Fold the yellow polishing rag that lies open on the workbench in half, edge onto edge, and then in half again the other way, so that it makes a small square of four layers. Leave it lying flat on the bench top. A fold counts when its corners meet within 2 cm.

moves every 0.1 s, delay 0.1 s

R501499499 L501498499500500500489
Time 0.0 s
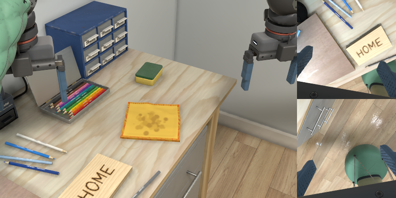C535 R571608432500600500597500525110e689592453 L443597395500600500597500525110e437595280

R503498499 L507499506500501500500
R506498499e505494500 L516502515500503500469
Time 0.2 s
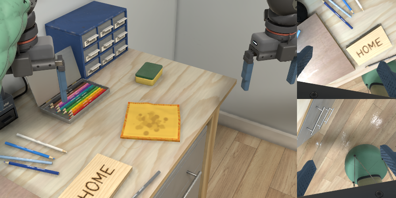C535 R571608432500600500597500525110e689592453 L443597395500600500597500525102e437595280

R512498501e513483499 L527506526500505500500
R518497501e520477498 L535510535500507500480
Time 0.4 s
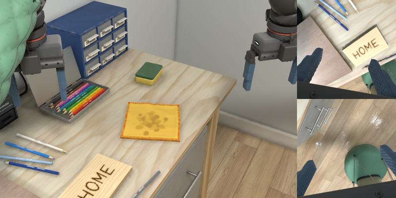C535 R572608432500600500597500525110e691590453 L447598399500600500598500522079e437595284

R523497500e525477497 L538514539500508500500
R526496500e528478496 L539516540501508500483
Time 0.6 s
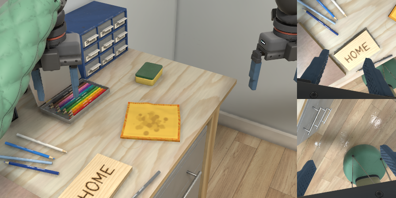C535 R576608432500600500597500525110e696585452 L455601408500600500599500517059e437596292

R529495500e532474494 L538518538501508500500
R531495500e532473492 L537520537500508500496e506505541
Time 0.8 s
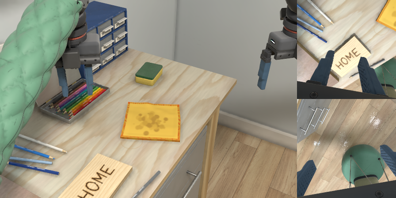C535 R582608432500600500597500525110e702579451 L463605416500600500599500511042e438598301

R530496500e529486493 L535523536500508500500e508502539
R529496501e525499495 L534525535501507500496e508506538
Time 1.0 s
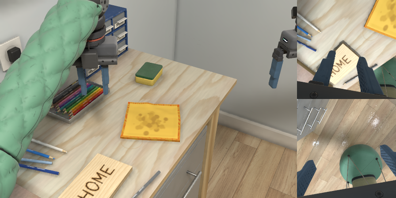C535 R589607432500600500597500525110e711572449 L471610424500600499600500505038e439599309

R527497501 L534529535501507500500e509512538
R523497500 L533532533500507500500e510513537
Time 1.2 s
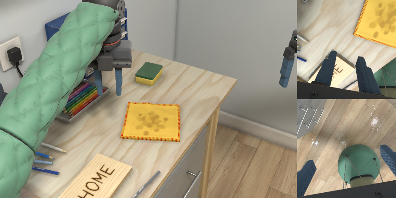C535 R595606433500600500597500525110e717571448 L478616432500600500600500499034e441600316

R518497500 L528531528500506500500e510513533
R512497500 L521524521501504500500e509514526
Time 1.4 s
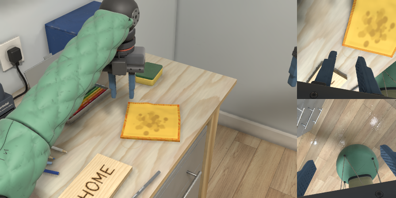C535 R599606433500600500597500525110e722572447 L485624439500600499600500494034e443602324

R507497499 L514515513501503500500e507511519
L507505504501501500503
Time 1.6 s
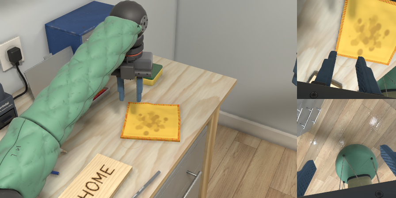C535 R601606433500600500597500525110e724572446 L489629444500600500600500491034e444605329

R502499499 L502499500
L501497499500500500495
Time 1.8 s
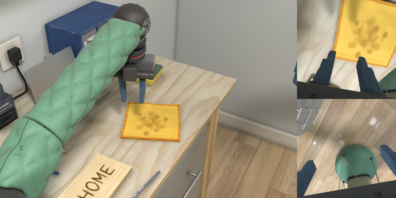C535 R601606433500600500597500525110e725572446 L489630444500600500600500491037e445605330

hold
hold
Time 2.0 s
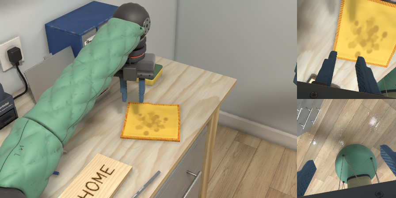C535 R602606433500600500597500525110e725572446 L490630444500600500600500491032e445605330

hold
L501498499
hold
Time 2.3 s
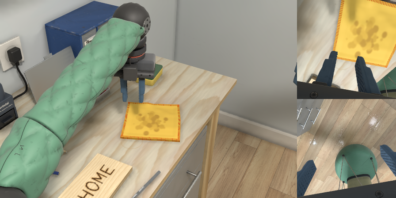C535 R602606433500600500597500525110e725572446 L490630444500600500600500491032e445605330

hold
R502498498 L501497499
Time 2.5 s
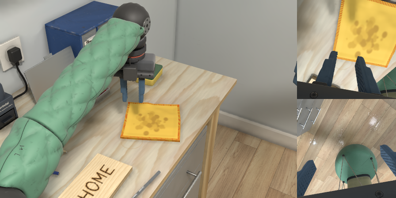C535 R601606433500600500597500525110e725572446 L490630444500600500600500491032e445605330

L502496499
hold
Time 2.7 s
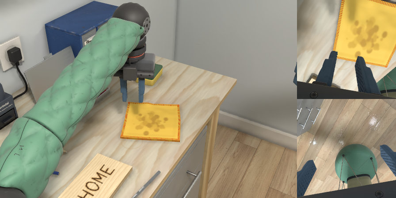C535 R602606433500600500597500525110e725572446 L490630444500600500600500491032e445605330

R501498499 L501498499
hold
hold
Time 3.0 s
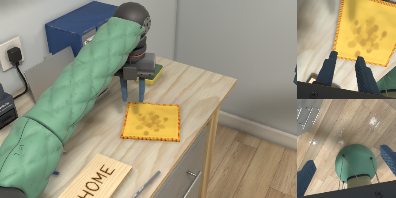C535 R602606433500600500597500525110e725572446 L490629444500600500600500491032e445605330

L498503503
L495509507
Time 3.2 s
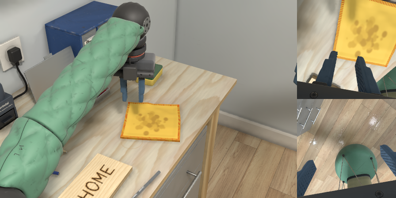C535 R602605433500600500597500525110e725571446 L489629444500600500600500491032e445605330

L492517511
L490524513500499501500
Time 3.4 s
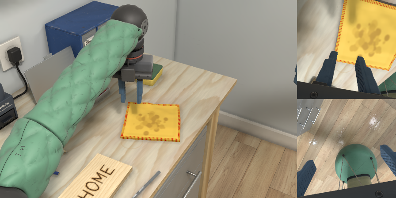C535 R602605433500600500597500525110e725571446 L488632446500600500600500491032e445606331

L492529512
L494530509
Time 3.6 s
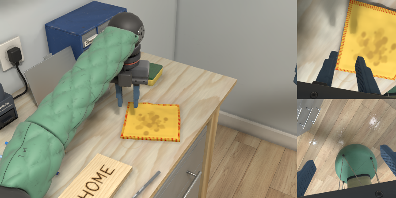C535 R602606433500600500597500525110e725571446 L485639449500600499600500492032e446608332

L497526504501500500500
L499522500e501507501
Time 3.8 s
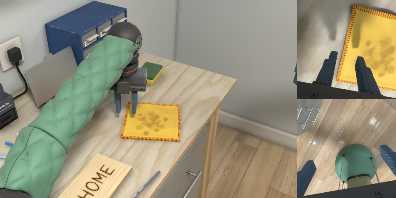C535 R602606433500600500597500525110e725571446 L484646451500600499600500492032e446611333

L501515499
L501511499
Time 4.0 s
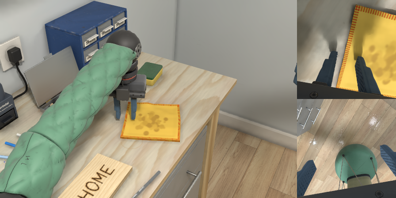C535 R602606433500600500597500525110e725572446 L484651451500600500600500492032e446612332

L502505500
hold
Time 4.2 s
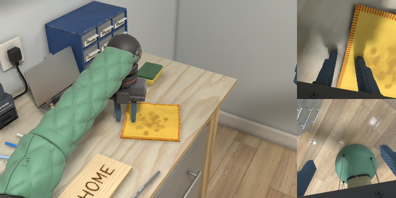C535 R602605433500600500597500525110e725572446 L484652451500600500600500492032e446612332

hold
L502502499500500500490
L503501499500500500480
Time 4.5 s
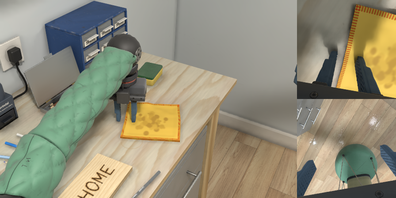C535 R602605433500600500597500525110e725572446 L484652451500600500600500492032e446613332

L504501499
L505501499500500501476
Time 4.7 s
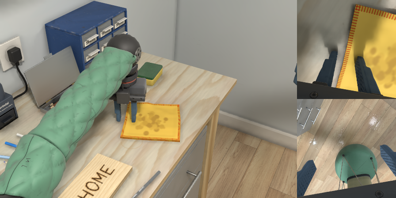C535 R602606433500600500597500525110e725572446 L484652451501600500600499492023e446613332

L504501499
L503501499
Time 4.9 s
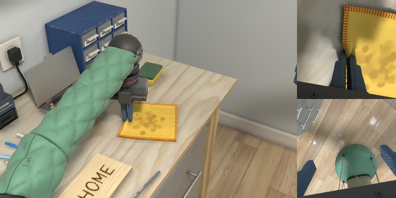C535 R602606433500600500597500525110e725572446 L485652451500600500600500492003e446613332

L503502499
L503500499
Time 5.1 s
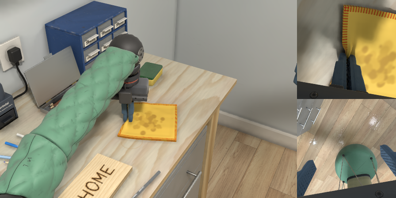C535 R602606433500600500597500525110e725572446 L485652451500600501600500492003e446613332

L504491499500500501500
L506480499500499503500
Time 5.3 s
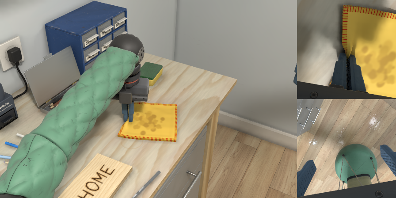C535 R602606433500600500597500525110e725572446 L486652451500600500600500492003e446613332

L510470498500499509500
L515465497501500514500
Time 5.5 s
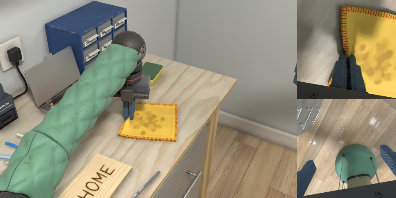C535 R602606433500600500597500525110e725572446 L487649451498600501600502492003e446612333

L521467498501500517500
L526474498501500518500e510480527
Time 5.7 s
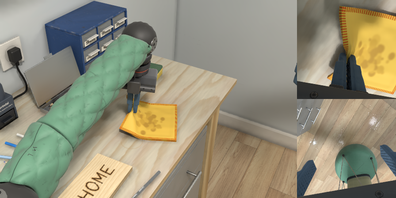C535 R602605433500600500597500525110e725572446 L489642451488599501599512492003e447609336

R501499500 L527483498501500518500e508471523
L525488497501500516500e509468523
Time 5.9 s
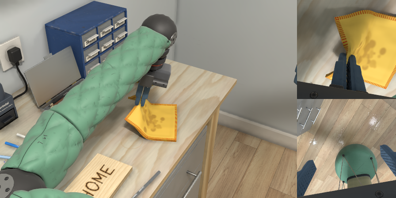C535 R602605433500600500597500525110e725571446 L495636451475597502597525493003e449605341

L515494498501500510500e507483516
L506496499e505496509
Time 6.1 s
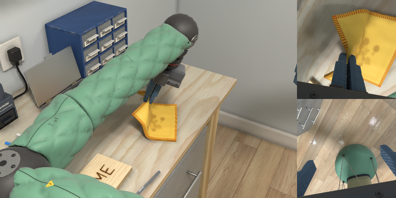C535 R602606433500600500597500525110e725572446 L500634450463593503593537493003e450597345

Le502502504
hold
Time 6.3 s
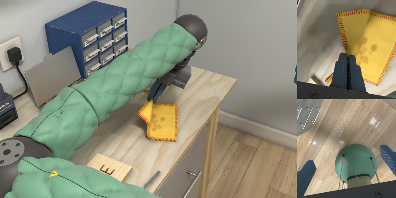C535 R602605433500600500597500525110e725571446 L501633450460592503591540493003e451595345

hold
hold
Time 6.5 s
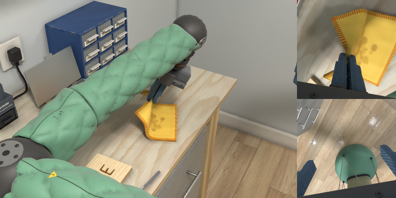C535 R601606433500600500597500525110e725572446 L501633450461592504592540493003e451595345

hold
hold
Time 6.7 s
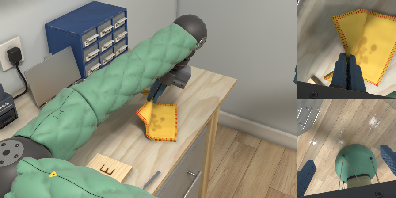C535 R602605433500600500597500525110e725572446 L501633450461592504592540493003e451595346

hold
hold
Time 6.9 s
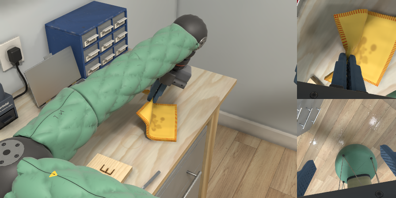C535 R602605433500600500597500525110e725572446 L502633450461592504592540493003e451595346

hold
hold
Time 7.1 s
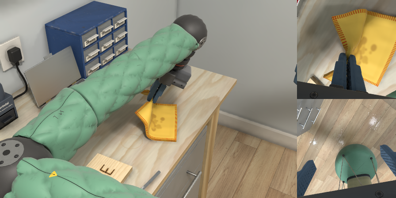C535 R602605433500600500597500525110e725572446 L501633450461592504592540493003e451595346

hold
hold
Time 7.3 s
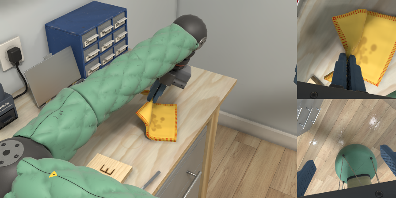C535 R602605433500600500597500525110e725572446 L501633450461592504592540493003e451595345

hold
Re498503501 L511502497500500508500e507488513
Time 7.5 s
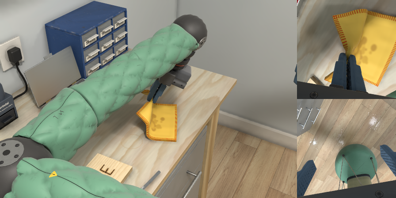C535 R602605433500600500597500525110e725572446 L501633450461592504592540493003e451595345

L521506496501500515500e512475522
L526511497502500518500e517471529
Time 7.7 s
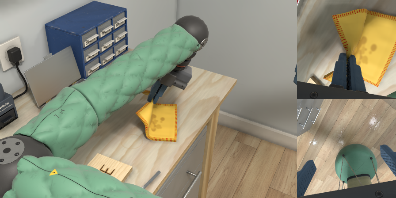C535 R602606433500600500597500525110e725571446 L503634450457590504590543493003e451593347

L526517497501500517500e520473532
L521521497501500514500e521475531
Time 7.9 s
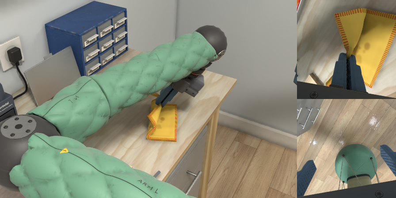C535 R602606433500600500597500525110e725571446 L508637449445584505583555494003e455587352

L515522497501500510500e520476526
L509517498e515483518
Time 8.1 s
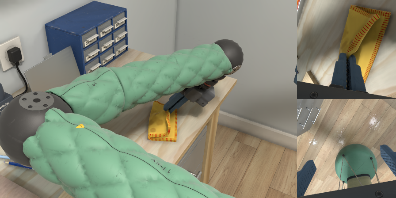C535 R602606433500600500597500525110e725571446 L513642448436577505577564494003e459580358

L506511498500500501514e510492512
L504504499500500500507e506495508
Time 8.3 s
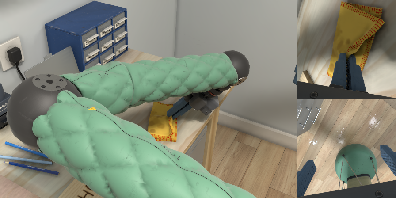C535 R602606433500600500597500525110e725571446 L515646448433574506574567494003e462576361

L503499499500500500525e506494507
L504496499e507491507
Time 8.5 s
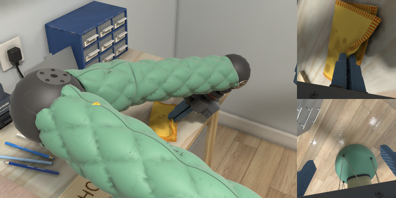C535 R602605433500600500597500525110e725571446 L516648448433574506574567494006e462574362

R501499499 L506495499e507491507
Le506495507
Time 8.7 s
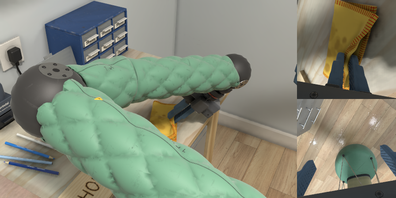C535 R602606433500600500597500525110e725571446 L516648448433574506574567494016e463572363

L502497499
hold
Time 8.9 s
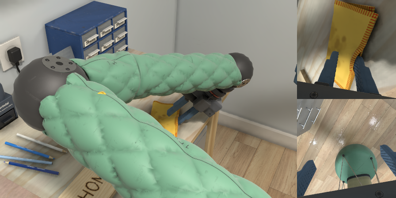C535 R602605433500600500597500525110e725571446 L517647448433574506574567494028e464569363

hold
hold
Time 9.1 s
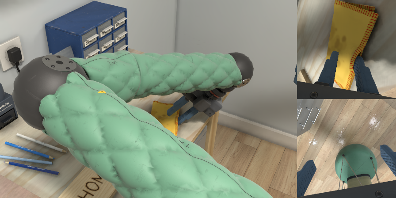C535 R602606433500600500597500525110e725571446 L517647448433574506574567494028e464569363

hold
L506490499499500496505
L510482500500497492503e501497500
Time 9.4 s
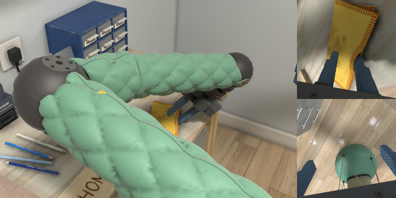C535 R602605433500600500597500525110e725571446 L517647448433574506574567494028e464569363

L506476504505485489500e505485501
L501474509510472488500e506487503
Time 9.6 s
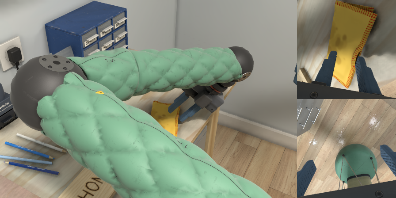C535 R602606433500600500597500525110e725571446 L519643448438578504578562496033e464568362

L499478513511465487500e503499504
L499486514511463486503e500510504
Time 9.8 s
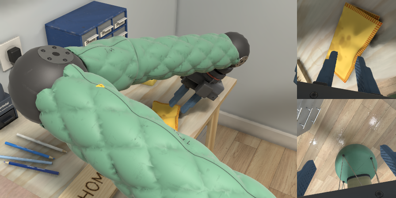C535 R602605433500600500597500525110e725571446 L519638450445583498582555516031e464564361

L499492514512463487500e498512502
L499495514512463487504e497513501
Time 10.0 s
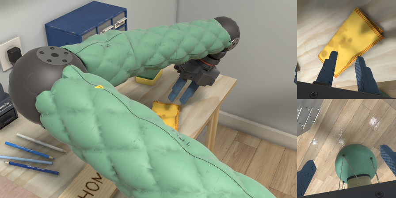C535 R602605433500600500597500525110e725571446 L519635453455589491579544543031e464565361

L500496514512463487500e496515500
L500497515512464487500e495515498
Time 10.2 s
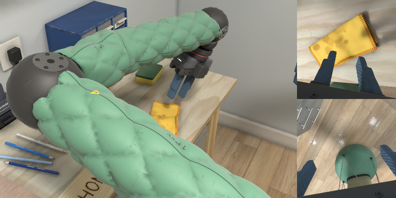C535 R602606433500600500597500525110e725571446 L518634457467594488567532567035e463567361

L500498516512465487500e495514497
L500498517512465487503e494514495
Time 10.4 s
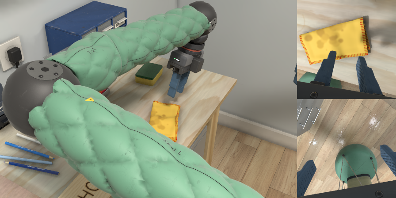C535 R602606433500600500597500525110e725571446 L518634460480597489549519585035e461570359

L499498514510471489500
L500497510507478492500
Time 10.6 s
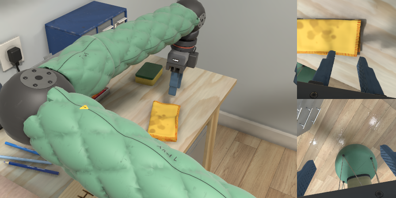C535 R602606433500600500597500525110e725571446 L518634464492599494526508596038e459572357

L501498505504488496500
hold
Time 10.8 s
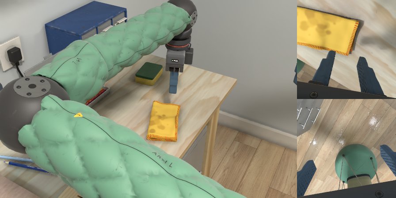C535 R602605433500600500597500525110e725571446 L518634466499600499509501600038e458574355

hold
hold
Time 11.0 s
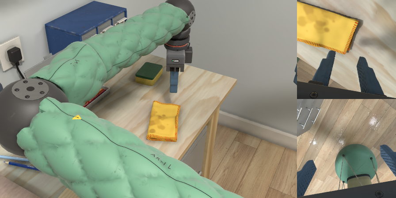C535 R602605433500600500597500525110e725571446 L518634467500600500505500600038e458575355

L495506500498502500500
L490516501495503500500
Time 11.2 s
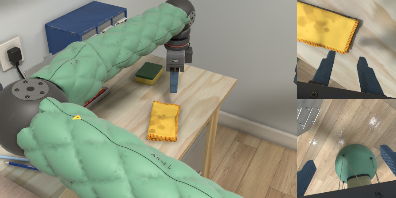C535 R602605433500600500597500525110e725571446 L517634467500600500506500600038e458575355

L490527501494503501500
L492533501495503501500e506515514
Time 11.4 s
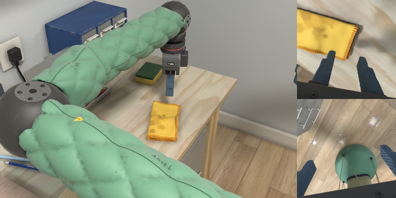C535 R602605433500600500597500525110e725571446 L515639467500600495508505600038e458576356

L495527500497502500500e505511511
L499518499499501500500
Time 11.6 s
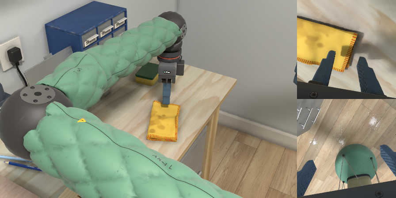C535 R602606433500600500597500525110e725571446 L513647468499600492510508599038e459579358

L501512499
L502508500
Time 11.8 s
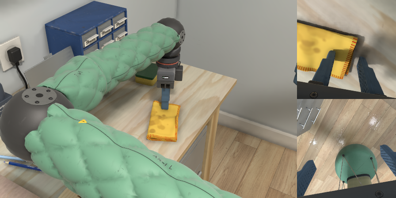C535 R602606433500600500597500525110e725571446 L512651467499600491511509599038e459580358

L501504500
hold
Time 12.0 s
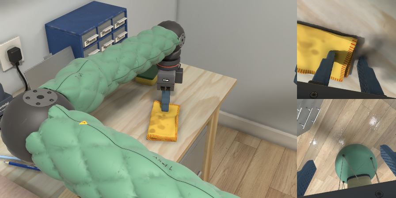C535 R602605433500600500597500525110e725571446 L513652467499600491511509599038e459581358

hold
L501501498500500500487
L501501497500500500475
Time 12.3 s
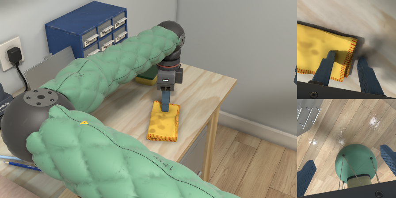C535 R602605433500600500597500525110e725571446 L513652467499600491511509599038e459581359

L501501496
L501502497501500500493
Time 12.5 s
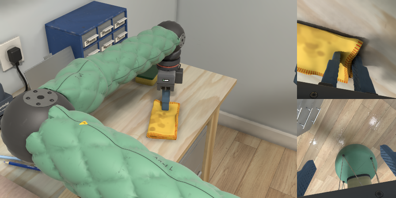C535 R602605433500600500597500525110e725571446 L513652467499600491511509599014e459581358

L500502496501500500493
L500502496
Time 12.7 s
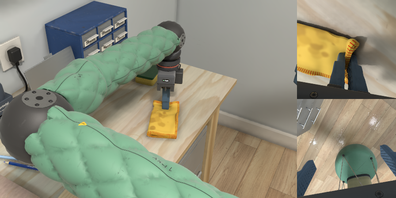C535 R602605433500600500597500525110e725571446 L513652466499600491511509599006e458581358

hold
L501501497
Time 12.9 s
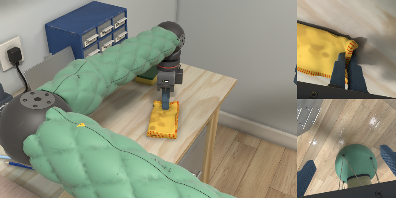C535 R602606433500600500597500525110e725571446 L512652466499600492511508599006e458582357

L501493496506500500500
L500483494512500499500
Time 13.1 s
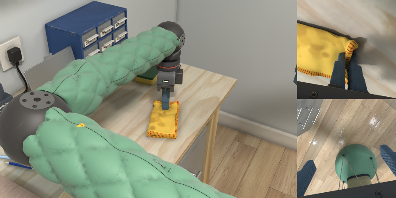C535 R602606433500600500597500525110e725571446 L512651466499600492511508599006e458582357

L499473489516500498490
L500468485517500498500e484496467
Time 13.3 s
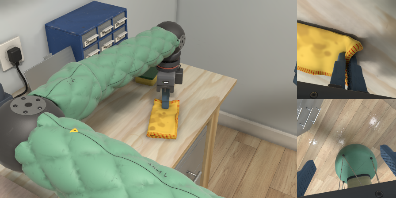C535 R601606433500600500597500525110e725571446 L512649465500600501511499599006e455581352

L500470480518500498500
L499476476518500498500
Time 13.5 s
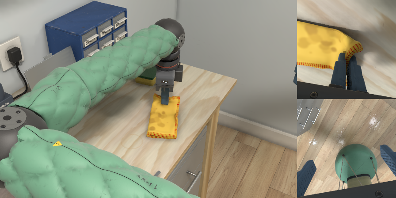C535 R602605433500600500597500525110e725571446 L512642462501599513511487599004e451580343

L498484473519500498500
L498490475518500498500
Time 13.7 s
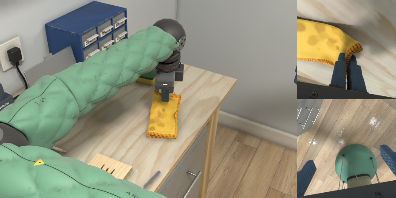C535 R602605433500600500597500525110e725571446 L512637457503596526510474596004e446580333

L500495484511500499500
hold
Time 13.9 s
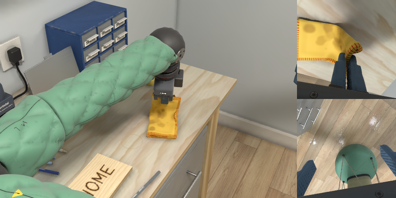C535 R602605433500600500597500525110e725571446 L511635451504592540510460591004e443583322

hold
R502499500
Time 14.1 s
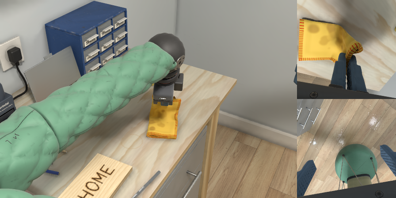C535 R602605433500600500597500525110e725571446 L511635450504590542510457590004e442584320

L500498499
R501498498
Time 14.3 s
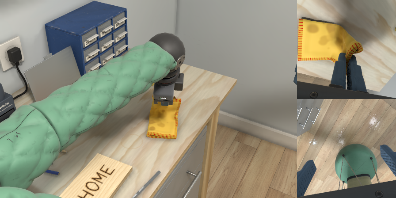C535 R602606433500600500597500525110e725571446 L511635450504591542510458590004e442584320

hold
L500498500
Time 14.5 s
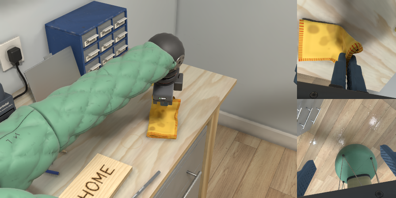C535 R602605433500600500597500525110e725571446 L511635450504591542510458590004e442584319

R501499500
hold
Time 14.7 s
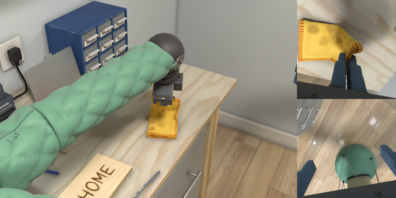C535 R602605433500600500597500525110e725571446 L510635450504591542510458590004e442584319

L501498500501500500500
hold
L501500494505500499500
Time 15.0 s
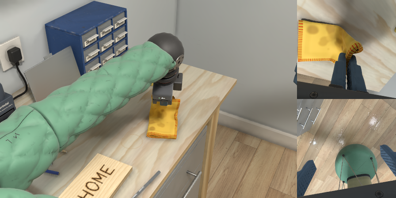C535 R602605433500600500597500525110e725571446 L510635450504591542510457590004e442584319

L500502485512500499500
L498505478517500498500
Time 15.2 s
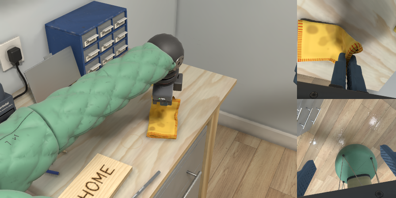C535 R602605433500600500597500525110e725571446 L510635449505589545509455589004e441585317

R501498498 L498509475518500498500e493516457
L499513477517500498500e495513460
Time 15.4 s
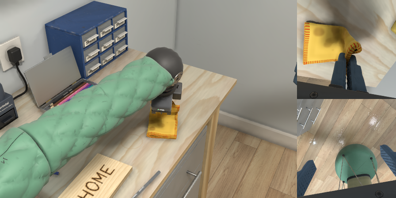C535 R602605433500600500597500525110e725571446 L510636445506583555509445583004e439588308

L500514482513500499500e497514471
L501513489508501499500e499512484
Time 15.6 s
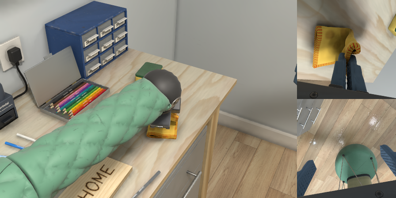C535 R602605432500600500597500525110e725571446 L509639440507575565508434575004e438591298

R502500500 L501510493
R502500500 L500505496501500500514
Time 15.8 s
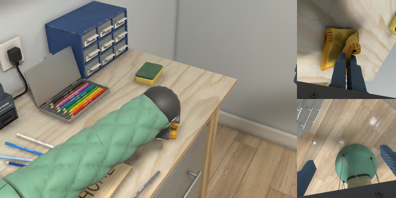C535 R602605433500600500597500525110e725571446 L509643437507571570508430571004e437593293

L500500497500500500506
R501498499 L501497497500500500519
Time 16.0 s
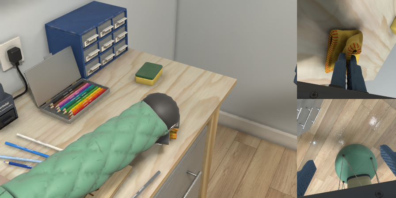C535 R602606433500600500597500525110e725571446 L509644437508571570508429570009e437594292

L501495495
L501495496
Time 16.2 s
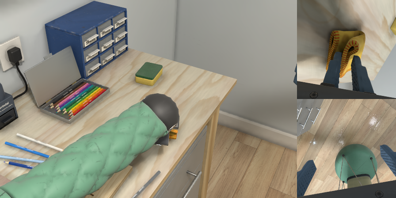C535 R602606433500600500597500525110e725571446 L509644436508571570507429571012e437594291

hold
L501498499
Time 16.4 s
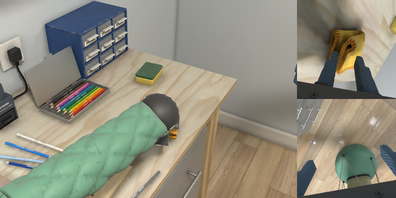C535 R602605433500600500597500525110e725571446 L509643435508571570508429570028e437594290

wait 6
L502499499
hold
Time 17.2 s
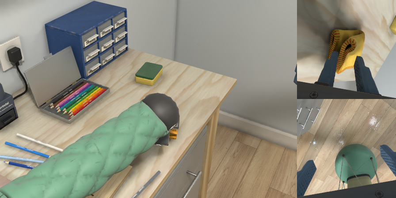C535 R602605433500600500597500525110e725571446 L509643435508571570508429570028e437594290

hold
hold
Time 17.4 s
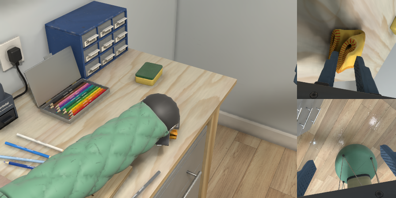C535 R602605433500600500597500525110e725571446 L509643435508571570508429570028e437594290

L501490495497500501505
L500483492491500501500
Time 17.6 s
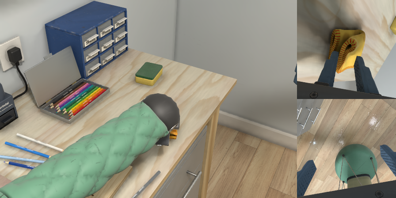C535 R602605433500600500597500525110e725571446 L509643435508571570508430571028e437594290

L497484499480500502500
L494490510470500503500e505479556
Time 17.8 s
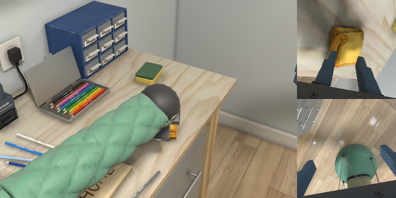C535 R602605433500600500597500525110e725571446 L508640433507577563508437577033e437593291

L492496516466500504500e510477570
L492502516465500504500e514479572
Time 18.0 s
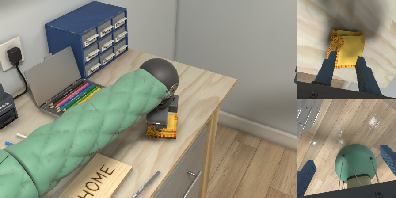C535 R602605433500600500597500525110e725571446 L507638436505590543510456590033e438589301

L493510512470500504500e515486563
L496515508477500503500e514494551
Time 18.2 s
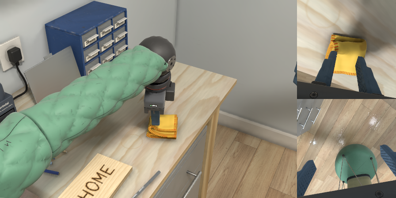C535 R602606433500600500597500525110e725572446 L505640440503598520511480597033e441584315

L498518504485500502500e510501535
R501498498 L500518502492500501500e507503523
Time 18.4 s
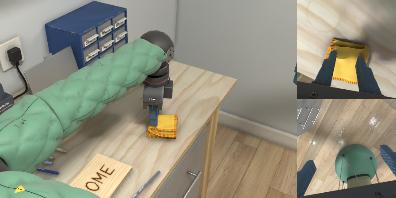C535 R602606433500600500597500525110e725571446 L504644441501600505511495599033e444582325

L501514500
L501508499
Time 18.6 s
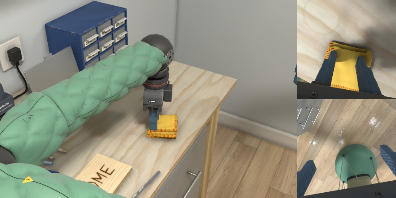C535 R602606433500600500597500525110e725571446 L504648441501600500511500599033e445582329

L501503499
hold
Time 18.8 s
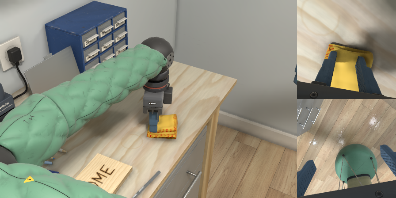C535 R602605433500600500597500525110e725571446 L504649441500600500511500599033e445583329

R501499500 L501501500
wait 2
L501490500
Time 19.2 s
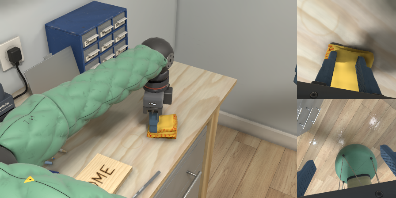C535 R602605433500600500597500525110e725571446 L504650441500600500511500599033e445583330

L502478499500500500511
L506466498
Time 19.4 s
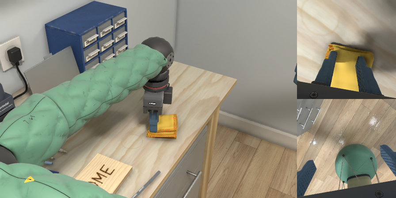C535 R602606433500600500597500525110e725571446 L504648441500600500511500599033e445583329

L512458496500500501527e504486507
L522455494e506483511
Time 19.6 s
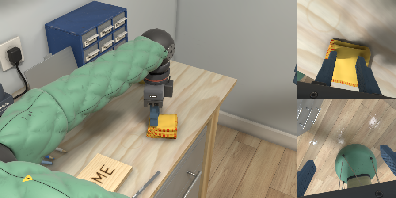C535 R602606433500600500597500525110e725571446 L505642441500600500511500599037e445581329

L530458493500500500511e508484515
L532469493e508488516
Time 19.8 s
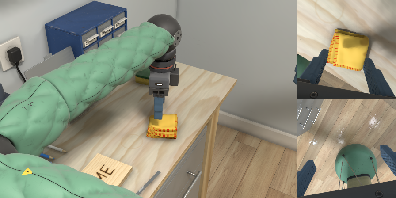C535 R602605433500600500597500525110e725571446 L509632440500600501511499599060e446577330

L528479495
L516489497
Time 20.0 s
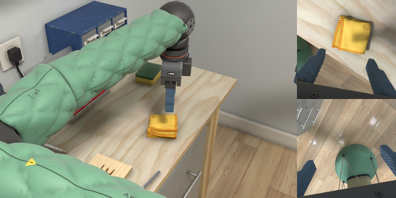C535 R602605433500600500597500525110e725571446 L516626439500600500511500599070e447574332

L507496498
hold
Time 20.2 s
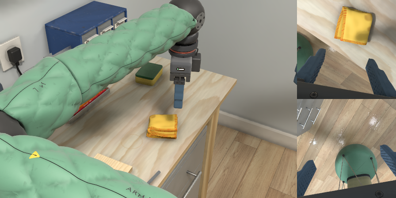C535 R602605433500600500597500525110e725571446 L519623438500600500511500599070e448573334

hold
hold
hold
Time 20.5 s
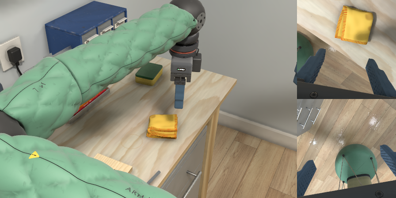C535 R602605433500600500597500525110e725571446 L519623438500600500511500599070e448573334

hold
L502498500
hold
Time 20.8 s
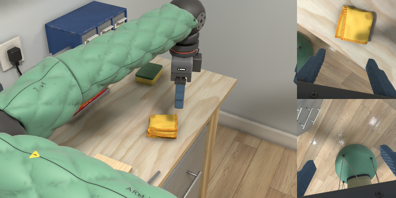C535 R602605433500600500597500525110e725571446 L520623438500600500511500599070e448573334

hold
hold
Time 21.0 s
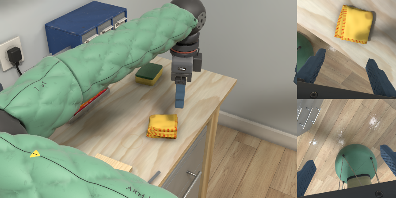C535 R602605433500600500597500525110e725571446 L520623438500600500511500599070e448573334

hold
hold
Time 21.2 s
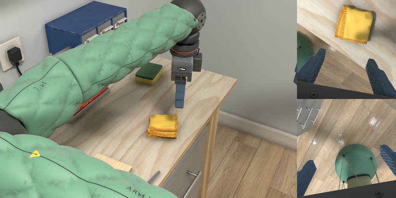C535 R602605433500600500597500525110e725571446 L520623438500600500511500599070e448573334

hold
hold
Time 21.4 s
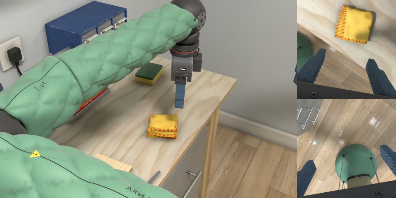C535 R602605433500600500597500525110e725571446 L520623438500600500511500599070e448573334

hold
hold
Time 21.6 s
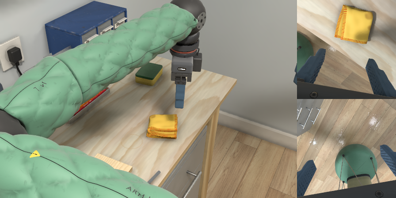C535 R602605433500600500597500525110e725571446 L520623438500600500511500599070e448573334

done
